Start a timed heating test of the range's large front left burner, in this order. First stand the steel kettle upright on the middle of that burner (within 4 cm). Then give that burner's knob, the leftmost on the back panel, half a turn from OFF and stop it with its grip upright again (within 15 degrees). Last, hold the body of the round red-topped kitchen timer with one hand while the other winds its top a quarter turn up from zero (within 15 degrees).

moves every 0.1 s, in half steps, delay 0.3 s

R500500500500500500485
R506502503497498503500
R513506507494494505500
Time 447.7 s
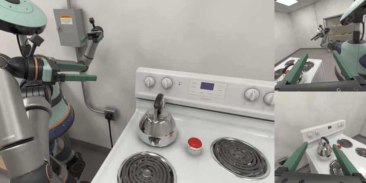C529 R462554380577530557557511418080e437597314 L439545477502507400400508499080e401603540

R526512513490486512500
R543518522484480521500
R560526531477474525500
R574534540471468525500
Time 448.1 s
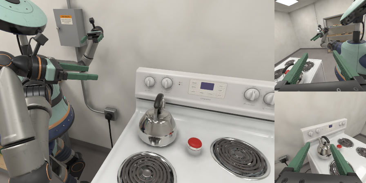C529 R465555382571536560561510421065e437596313 L439545477502507400400508499080e401603540

R582538543471468522500
R585540543471470519500
R584540542473472515500
R584542542473476512500
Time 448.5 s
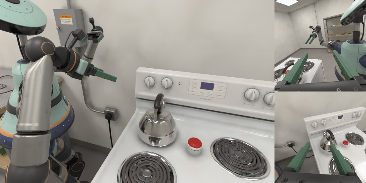C529 R480562390548560563575508435065e439584313 L439545477502507400400508498080e401603540

R584544542471478511500
R584544539471480511500e554420554
R585544541473482509500e559426568
R584546542471484508500e561436580
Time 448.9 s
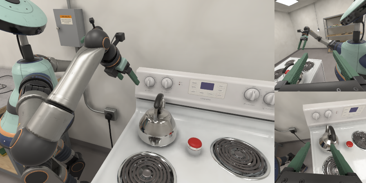C529 R499572399528578556586505450065e447566318 L439545477502507400400508498080e401603540

R579542540473486506500e560450587
R571538537477486505500
R557530529483488502500
R538520519489492500500
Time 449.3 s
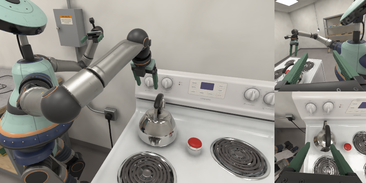C529 R517582408515590540592502460065e461552336 L439545477502507400400508498080e401602540

R518508510
R507502504499500499500
hold
hold
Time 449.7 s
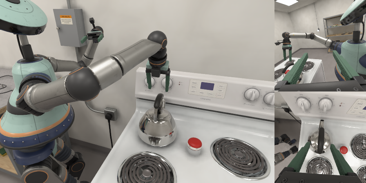C529 R526586413511594533594500466065e467549347 L439545477502507400400508499080e401603540

R500500500500500500489
R501512504
R504530510500498500479
R507552519
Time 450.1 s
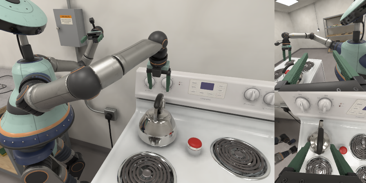C529 R526586413512594532594500466063e467548348 L439545477502507400400508499080e401603540

R508568523
R509566521e508508509
R507556519
R504538513
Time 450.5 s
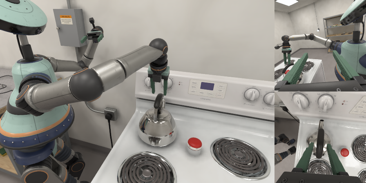C529 R527597416511594532594500467042e469551349 L439545477502507400400508499080e401603540

R503528509500500500460
R503514506500500500460
R500506503500500500461
hold
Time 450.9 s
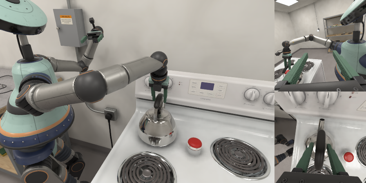C529 R529606419511594532594500467039e471552350 L439545477502507400400508499080e401603540

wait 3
R500498500
R500494500
R500476497
R499456493
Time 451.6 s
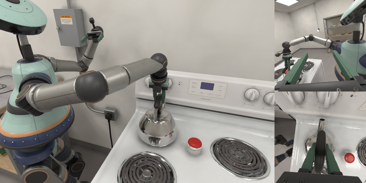C529 R529607420511594532594500467026e471553350 L439545477502507400400508499080e401603540

R496442490
R493440484
R496462487
R499482496
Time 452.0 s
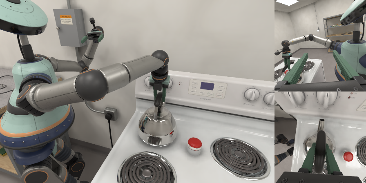C529 R528601418511594532594500467026e470550350 L439545477502507400400508499080e401602540

hold
hold
hold
hold
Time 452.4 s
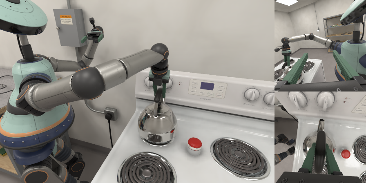C529 R528597417511594532594500467026e469549350 L439545477502507400400508499080e401602540

R497492500
hold
hold
hold
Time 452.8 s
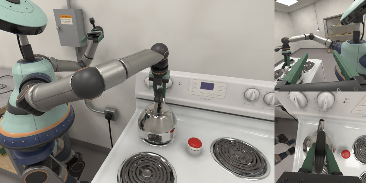C529 R528597417511594532594500467026e469549350 L439545477502507400400508499080e401602540

hold
R493492484501504499500
R490490466501508499500
R483492439500512500500
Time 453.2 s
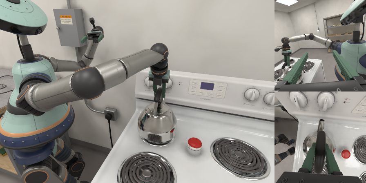C529 R528597417511594532594500467026e469549350 L439545477502507400400508499080e401602540

R477492420500516500500
R476492410501518501500
R474492409501518501500
R476492410499518501500
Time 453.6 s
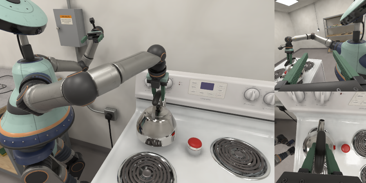C529 R525597405515594531591499459026e463551339 L439545477502507400400508499080e401603540

R476492410499518501500
R476492410500518500500
R474494409500518500500
R476494410500518500500
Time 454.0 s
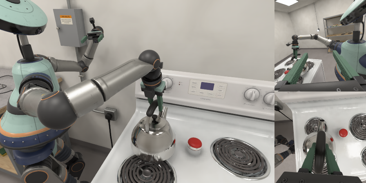C529 R520597385518594529584500446026e454559325 L439545477502507400400508499080e401603540

R477496417500518500500
R482506434500514500500
R487518454500508500500
R494526476500504500500
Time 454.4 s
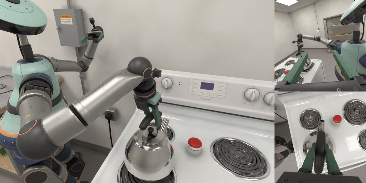C529 R515598365523594526575500434026e446572316 L439545476502507400400508499080e401603540

R496528493
R496522501
R499520501500500500524
R499510501500500500500
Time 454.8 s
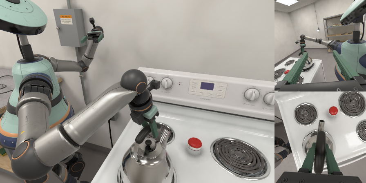C529 R514604359524594525573500431026e443581314 L439545476502507400400508499080e401603540

hold
hold
R499502499
hold
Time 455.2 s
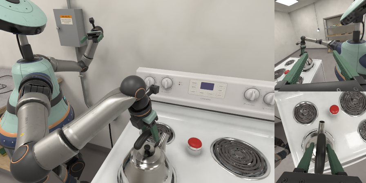C529 R514607359524594525573500431047e442582314 L439545477502507400400508499080e401603540

hold
hold
hold
hold
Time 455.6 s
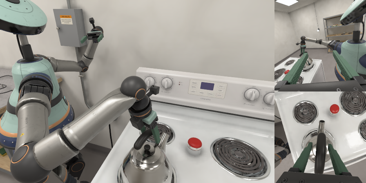C529 R513607359524594525573500431050e442582314 L439545477502507400400508499080e401603540

R501502499
hold
hold
hold
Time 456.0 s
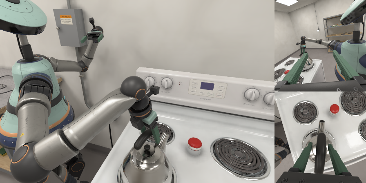C529 R513607359524594525573500431050e442582314 L439545477502507400400508499080e401603540

R497484497
R493466493501500499495
R490448493510498493500
R493440496519496485500
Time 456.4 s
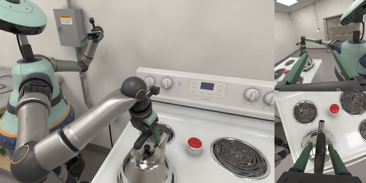C529 R513606358524594525573500431050e442582314 L439545477502507400400508499080e401603540

R499446501527492480500
R504458513530490477500e482538495
R509466521530488477500
R511470529530486477500
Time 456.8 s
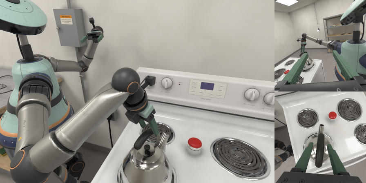C529 R512595358532587538575501434045e441587314 L439545477502507400400508499080e401603540

R513470540532486478500
R514472550532484478500
R517472564532482478500
R516476575530482480500
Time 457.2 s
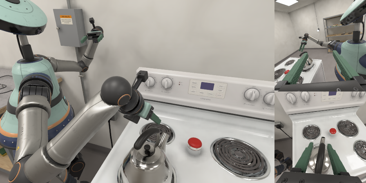C529 R514588364540569560582503442045e438594313 L439545477502507400400508499080e401603540

R517478588532482481500
R516484598533482483500
R511492602530486485500
R508500605527488488500e513482502
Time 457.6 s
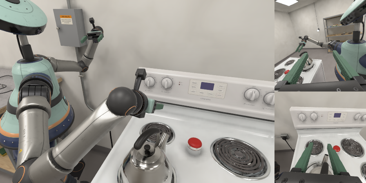C529 R518582381539546579589502455045e439596314 L439545477502507400400508499080e401603540

R503512605524492491500e511478500
R499522598520496495500e517472503
R496522578514498498500e513474502
R494520555509500497500e514468503
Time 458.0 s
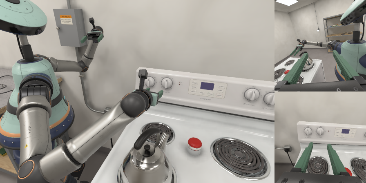C529 R520583404535525590593501464045e442593315 L439545477502507400400508499080e401603540

R492520544507500499500e513480505
R493520542506500500500e515510510
R487522559504498499500e525536521
R479532580503498497500e533548529
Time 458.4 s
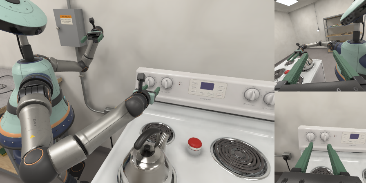C529 R519587417534517592594503465045e445587316 L439545477502507400400508499080e402603540

R478534587500498497500
R481530582499496496500
R487522562
R490514539497500500500
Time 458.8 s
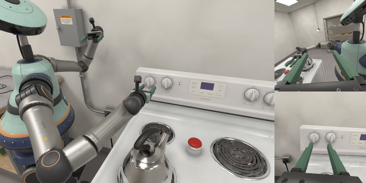C529 R515593433533515593594502466045e452596322 L439545477502507400400508499080e402603540

R495506518497500500500
R498502507
hold
hold
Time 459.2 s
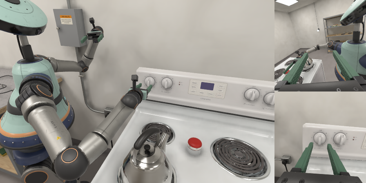C529 R513597443533515593594500467045e457598327 L439545477502507400400508499080e402603540

R504502510500500500489
R508504523500500500485
R514508539
R518510549
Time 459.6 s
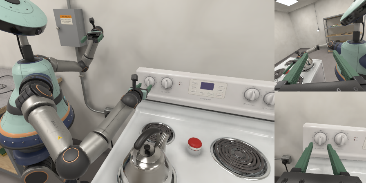C529 R514597444533516593594500467043e458599328 L439545477502507400400508499080e402603540

R516508546
R512506536
R509506524
R505504517
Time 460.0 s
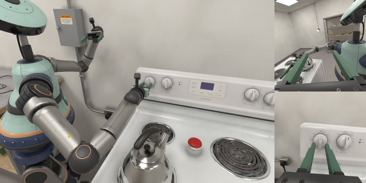C529 R517599453533516593594500467030e463604336 L439545477502507400400508499080e402603540

R503502509
hold
hold
R500500500500500500470
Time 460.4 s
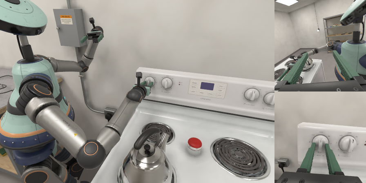C529 R518600458533516593594500467030e465605340 L439545477502507400400508499080e402603540

hold
hold
hold
hold
hold
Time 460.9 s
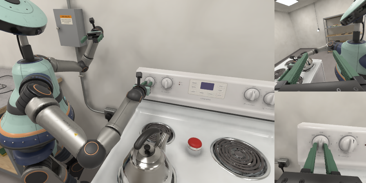C529 R518600458533516593594500467012e465605340 L439545477502507400400508499080e402603540

R500498500501500504500
R500498500509502524500
R500498500517506547500
R500498500525510570500
R500498500531512589500
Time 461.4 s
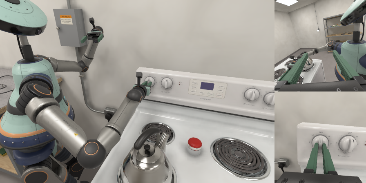C529 R518600458533516593594504466012e465606340 L439545477502507400400508499080e402603540

R500498500534512594500
R500500500534512594500
R501500499534514594500
R501500499534514594500
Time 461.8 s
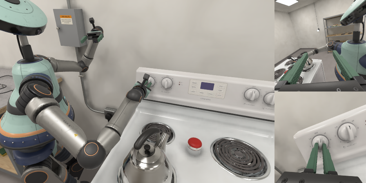C529 R518600458533516593572559464012e465607341 L439545477502507400400508499080e402603540

R501500499534512594500
R501500499534512594500
R501500499535514596500
R501500499535514596500
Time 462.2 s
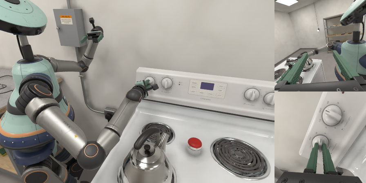C529 R518599458534516593510597480012e465609342 L439545477502507400400508499080e402603540

R501500499535514596500
R501502499535514596500
R501502499534514594500
R501502499533514593500
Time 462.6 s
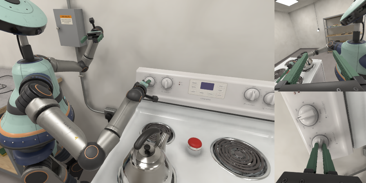C529 R518599458533516593441581507012e464611343 L439545477502507400400508499080e402603540

R501502499526510574500e497504503
R501502499518508554500
R499502499511504529500
R499502499504500510500
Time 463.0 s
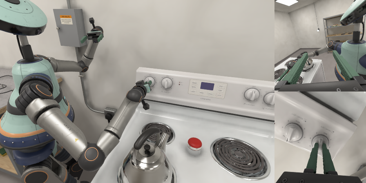C529 R518599458533516593407521530012e463614344 L439545477502507400400508499080e401603540

hold
hold
R499502499500498500520
hold
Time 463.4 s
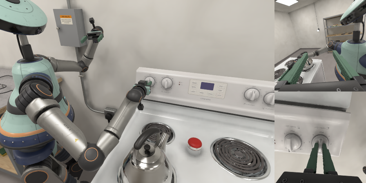C529 R518599458533515593406502533012e463614344 L439545477502507400400508499080e401603540

hold
R500500500
hold
hold
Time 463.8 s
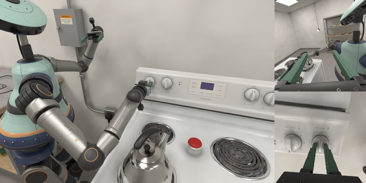C529 R518600457533515593406501533031e463614344 L439545477502507400400508499080e401603540

R499500499
R493498484
R488496467496500501518
R486498461484492507500
R485504464471484513500
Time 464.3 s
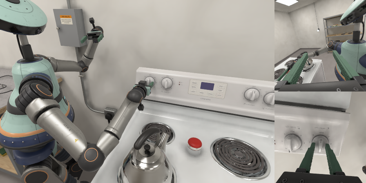C529 R518600457532515593405502533032e463613343 L439545477502507400400508499080e401603540

R487510466458476520500
R488516461450472525530
R498522460445472527500
R510532463444478528500
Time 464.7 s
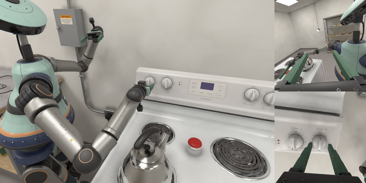C529 R515600449524532592403499525050e465606339 L439545477502507400400508499080e401603540

R523544472440486524500
R536556477436496517500
R546560476433506508500
R552560470434512497500
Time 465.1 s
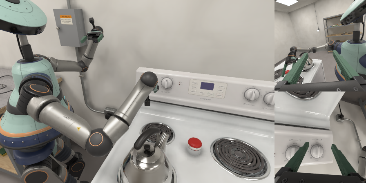C529 R516605440498568573402485510080e475595352 L439545477502507400400508498080e401603540

R558556459435514484500
R562548449437514474500
R565538441440510466500
R564530437445504462500
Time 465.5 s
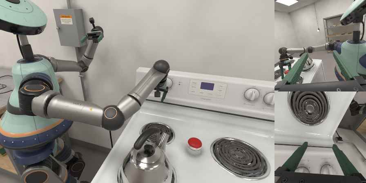C529 R526617434497594533403489521080e481586369 L439545477502507400400508499080e401603540

R561524431445494462500
R556518434447486462500
R551514438447478465500
R541516442448470472500
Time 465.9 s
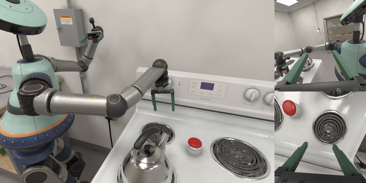C529 R540625421522597489406524524080e482582374 L439545477502507400400508499080e401603540

R530520450450462479500
R521524458450460484500
R514526465449458493500
R508530471448458500500
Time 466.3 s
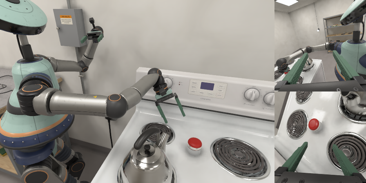C529 R550628407548578461413549491080e481584370 L439545477502507400400508499080e401603540

R504530475449458504500
R501528477449462507500
R500524483453466509500
R502522487459470509500
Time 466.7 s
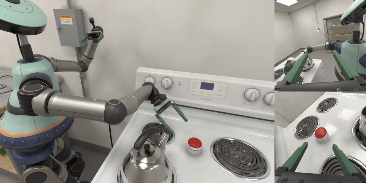C529 R553634400565559452425540447080e481586366 L439545477502507400400508499080e401603540

R502516490466478508500
R502512493472484505500
R502506496482488504500
R500504497489492503500
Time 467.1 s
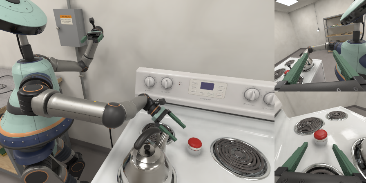C529 R553639396574547451440512421080e480587365 L439545477502507400400508499080e401603540

hold
hold
R513510493500500500495
R527522482
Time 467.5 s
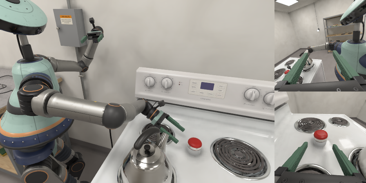C529 R553640395577542451447500416080e480587365 L439545477502507400400508499080e401603540

R540532473
R550538469
R549536470e500512511
R542530474e502504517
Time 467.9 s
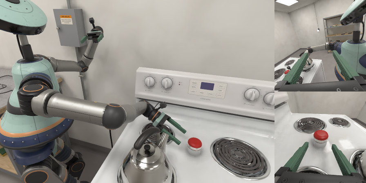C529 R557643393577542451446500416075e480589365 L439545477502507400400508499080e401603540

R532518481503500500500e504500516
R522512488e503500511
R510506493500500500500
hold
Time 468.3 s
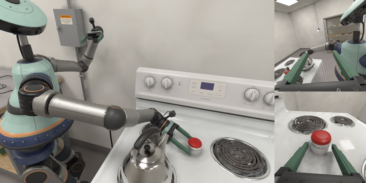C529 R567650386577542451446500416075e480591369 L439545477502507400400508498080e401602540

hold
R500500500500500500460
R501500499500500500460
R500500500500500500460
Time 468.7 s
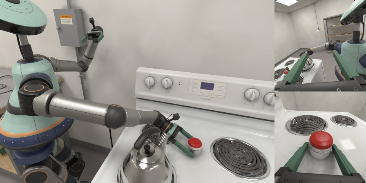C529 R569651385576542451446500416075e480591369 L439545477502507400400508499080e401603540

R500500500500500500460
R500498500500500500490
R500486500500500500490
R497470503500500500490
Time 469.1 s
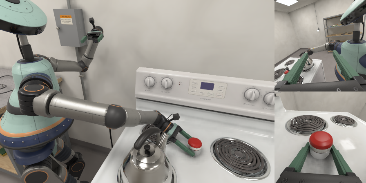C529 R569651385576542451446500416061e480591370 L439545477502507400400508499080e401603540

R488452508
R480444514
R481454512
R487472507
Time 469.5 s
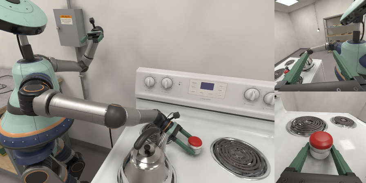C529 R569647386576542451446500416061e481588367 L439545477502507400400508499080e401603540

R494488503
R499496501
hold
hold
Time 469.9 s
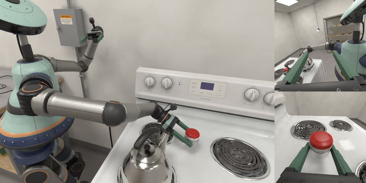C529 R565639388576542451446500416061e480585365 L439545477502507400400508499080e401603540

R493496507500496503500 L504502496503498506500
R484492518500488508500 L512506492505494511500
R472484532498478516500 L520512486511488523500
R458478545498468521500 L530520480516484534500
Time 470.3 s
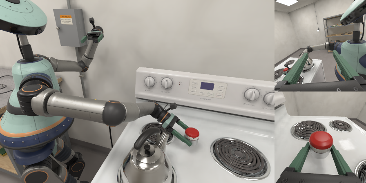C529 R565639388576543451446500416061e480584364 L439545476502507400400508498080e401602540

R446472554498458521500e484462451 L542530471520476544500e500484506
R442470558498450518500e480462444 L553536466524468554500e503454511
R437468559497444514500e476472443 L559540461527462560500e504438513
R435468559497442508500e472480441 L561542462525456562500
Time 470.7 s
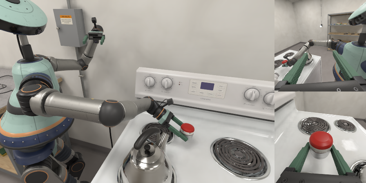C529 R558635396578552466465493407061e478578356 L445549473510518402402487488080e402598541

R435468556497442503500e470486445 L559544461522454559500
R432466556497442500500e468488445 L559546461522450559500
R428466555499442496500 L556546461522446556500
R425466554497442491500 L553544460520444553500
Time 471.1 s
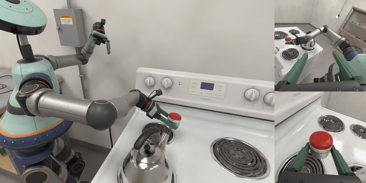C529 R544628409581559499506489401061e472573344 L458558464523543413424452456080e404584542

R425464552499444487500 L552544462520442550500
R425462552499444484500 L549546465518438546500
R421460553499444482500 L548546463517434542500
R419462551501446480500 L545546466517432539500
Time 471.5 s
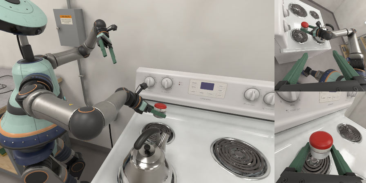C529 R528621421576556532547485413061e465573333 L470568456531567433473438426080e412570534

R424464547501450480500e477500478 L542544469515434533500
R431466543502454482500e481496482 L539542471512434527500
R442472538503462483500 L535538476511440520500
R454478530503470486500 L529532478511448514500
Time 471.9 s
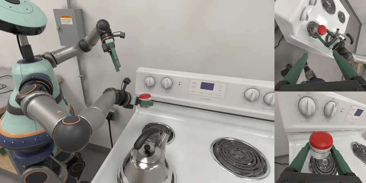C529 R511613432564547561576476439061e459574326 L481578448534585459531449420080e420558519

R468484522502480490500 L523524481508458512500
R480490514503488494500 L517520484507468507500
L513514490504478504500
R499498501500498500500 L507508493501488501500
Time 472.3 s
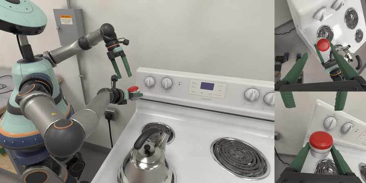C529 R499608440551539577586467461061e457574324 L488586443533592481569463438080e424553504

L503502497500494500500
hold
hold
hold
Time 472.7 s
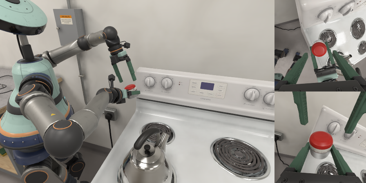C529 R498607441548538579587466464061e457574324 L490588441533594488578466448080e426552499

R500500500 L501514501500500500496
L504530502
L508538500
L511540497
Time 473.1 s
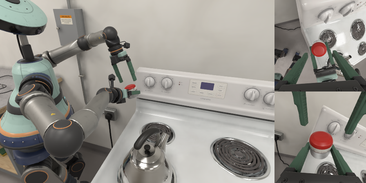C529 R498607441548538579587466464061e457574324 L490589441533594489579466448076e426553499

L510532499
L507522499
L503510497
L501504499
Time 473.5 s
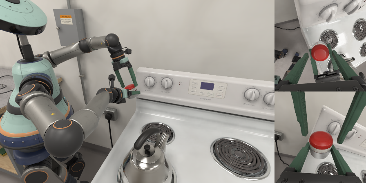C529 R498607441548538579587466464061e457574324 L493598441533594489579466448076e427557500

L500500500
L500500500500500500460
L500500500500502500460
L500500500500502500460
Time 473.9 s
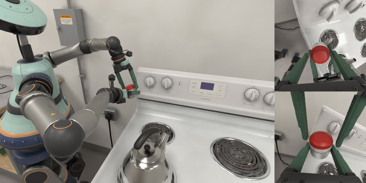C529 R498607441548538579587466464061e457574324 L493599441533594489579466448076e427558500

L500500500500500500460
L500498500500500500490
L500498500500500500490
L500500500501502499490
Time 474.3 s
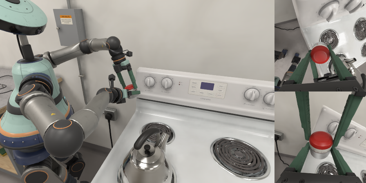C529 R498607441548538579587466464061e457574324 L493599441533594488578466448061e427558500

L500500500507518496500
L500500500514540495500
L500500500520558492500
L500500500524572491500
L500498500526576489500
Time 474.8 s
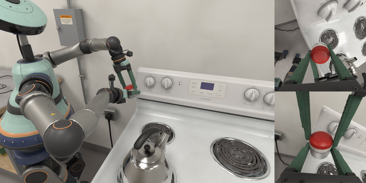C529 R498607441548538579586465464061e457574324 L493599441533594489572467439061e427558499

L500498500526578489500
L500500500526578489500
L500500500526578489500
L500498500526578489500
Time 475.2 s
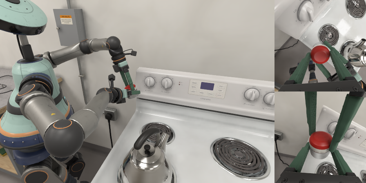C529 R498607441548538579586465464061e457574324 L493599441532594489528479406061e427558499

L500498500524576491500
L500500500520560492500
L500500500514544495500
L500500500506524497500
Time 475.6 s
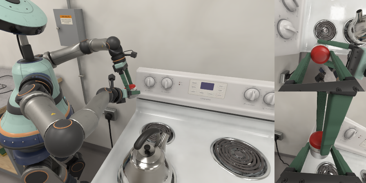C529 R498607441548538579586465464061e457574324 L493599441533594489469500405061e427558499

L500498500501508499500
hold
hold
L500500500500500500517
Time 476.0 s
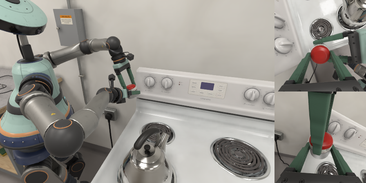C529 R498607441548538579587465464061e457574324 L493599441533594489445509417061e427558499

hold
hold
hold
L499498499
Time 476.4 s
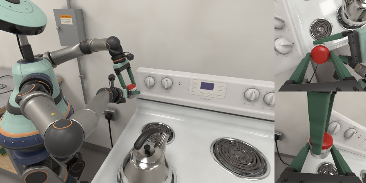C529 R498607441548538579587466464061e457574324 L493599441533594489444510417066e427558499

L494488500
L487474504
L473458512
R500500500500502500500 L458450517
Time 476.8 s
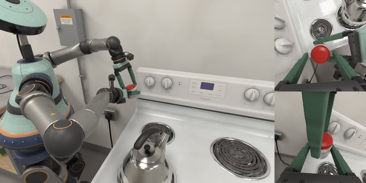C529 R498607441548538579587466464061e457574324 L493599441533594489444510417078e427558499

R509502495500506503500 L450458520
R519508488500512506500 L451470521
R537516476498522510500 L463482516
R552524465497532514500 L477490511
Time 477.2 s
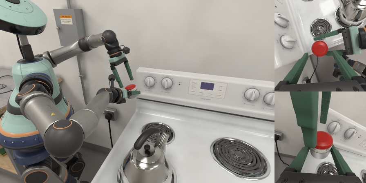C529 R498607441549538578586466463061e457574324 L486589443533594489444510417078e424553505

R566532457497542520500 L490496504
R575536451498550521500e522490523 L497500500
R578536451499552520500e526488528
R578534451501554518500e529490531
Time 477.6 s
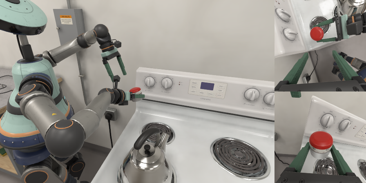C529 R507611435560544567580473447061e459575326 L479586446533594489444510417078e422551510

R576536450502554517500
R575534448502554514500
R572534448501556510500
R571532450501556507500
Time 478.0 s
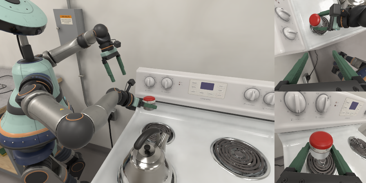C529 R524619424574554541556484419061e465573333 L479586446533594489444510417078e422551510

R569530448501556504500e534500553
R565530447501556501500e531504553
R561530445502556496500e528512553
R560530444503554492500e527516557
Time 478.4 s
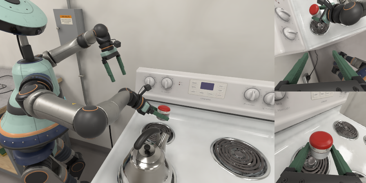C529 R540627412580559508519489402061e472573343 L479586446533594489444510417078e422551510

R561528442503552486500
R560528441502550482500
R552526448501542477500
R545526455501532477500
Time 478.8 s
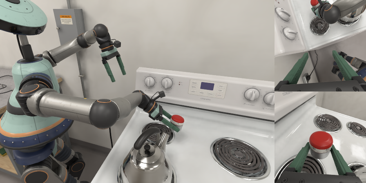C529 R554633400579556476477491403061e478577355 L479586446533594489444510417078e422551510

R541536462500520483500
R536548468502510490500
R525550479
R512544492
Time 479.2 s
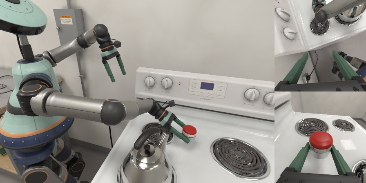C529 R565639389577544453449498414061e481585365 L479586446533594489444510417078e422551510

R504532499
R500520500
R500510500
R500502500
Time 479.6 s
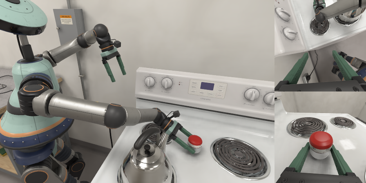C529 R569649385576542451446500416061e480591369 L479586446533594489444510417078e422551510

hold
hold
R500502500500500500519
hold
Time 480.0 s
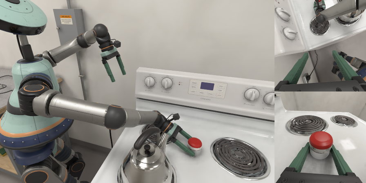C529 R570651385577542452447500415061e480592369 L479586446533594489444510417078e422551510

hold
hold
hold
hold
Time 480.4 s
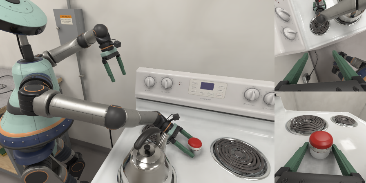C529 R570651385577542452447500415080e480592369 L479586446533594489444510417078e422551510

R493494504
R481486512
R464472523
R447454534e503464489
R439442538e502462487
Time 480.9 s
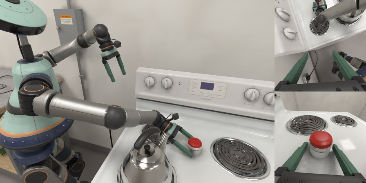C529 R568650386577542452447500415080e480591368 L479586446533594489444510417078e422551510

R442440535e500466489
R457450527
R473466518499502501500
R484482509
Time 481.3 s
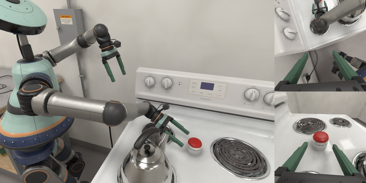C529 R555639394577542452447501415080e481584365 L479586446533594489444510417078e422551510

hold
hold
R500500500
hold
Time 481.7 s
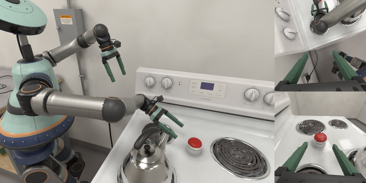C529 R551634397576542451446500416080e481581365 L479586446533594489444510417078e422551510

hold
hold
hold
hold
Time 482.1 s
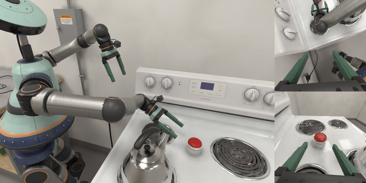C529 R551634397576542451446500416080e481581365 L479586446533594489444510417078e422551510

hold
hold
hold
hold
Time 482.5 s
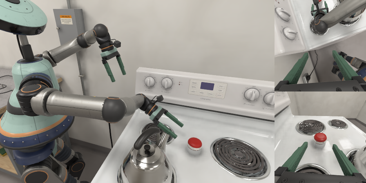C529 R551634397576542451446500416080e481581365 L479586446533594489444510417078e422551510

done
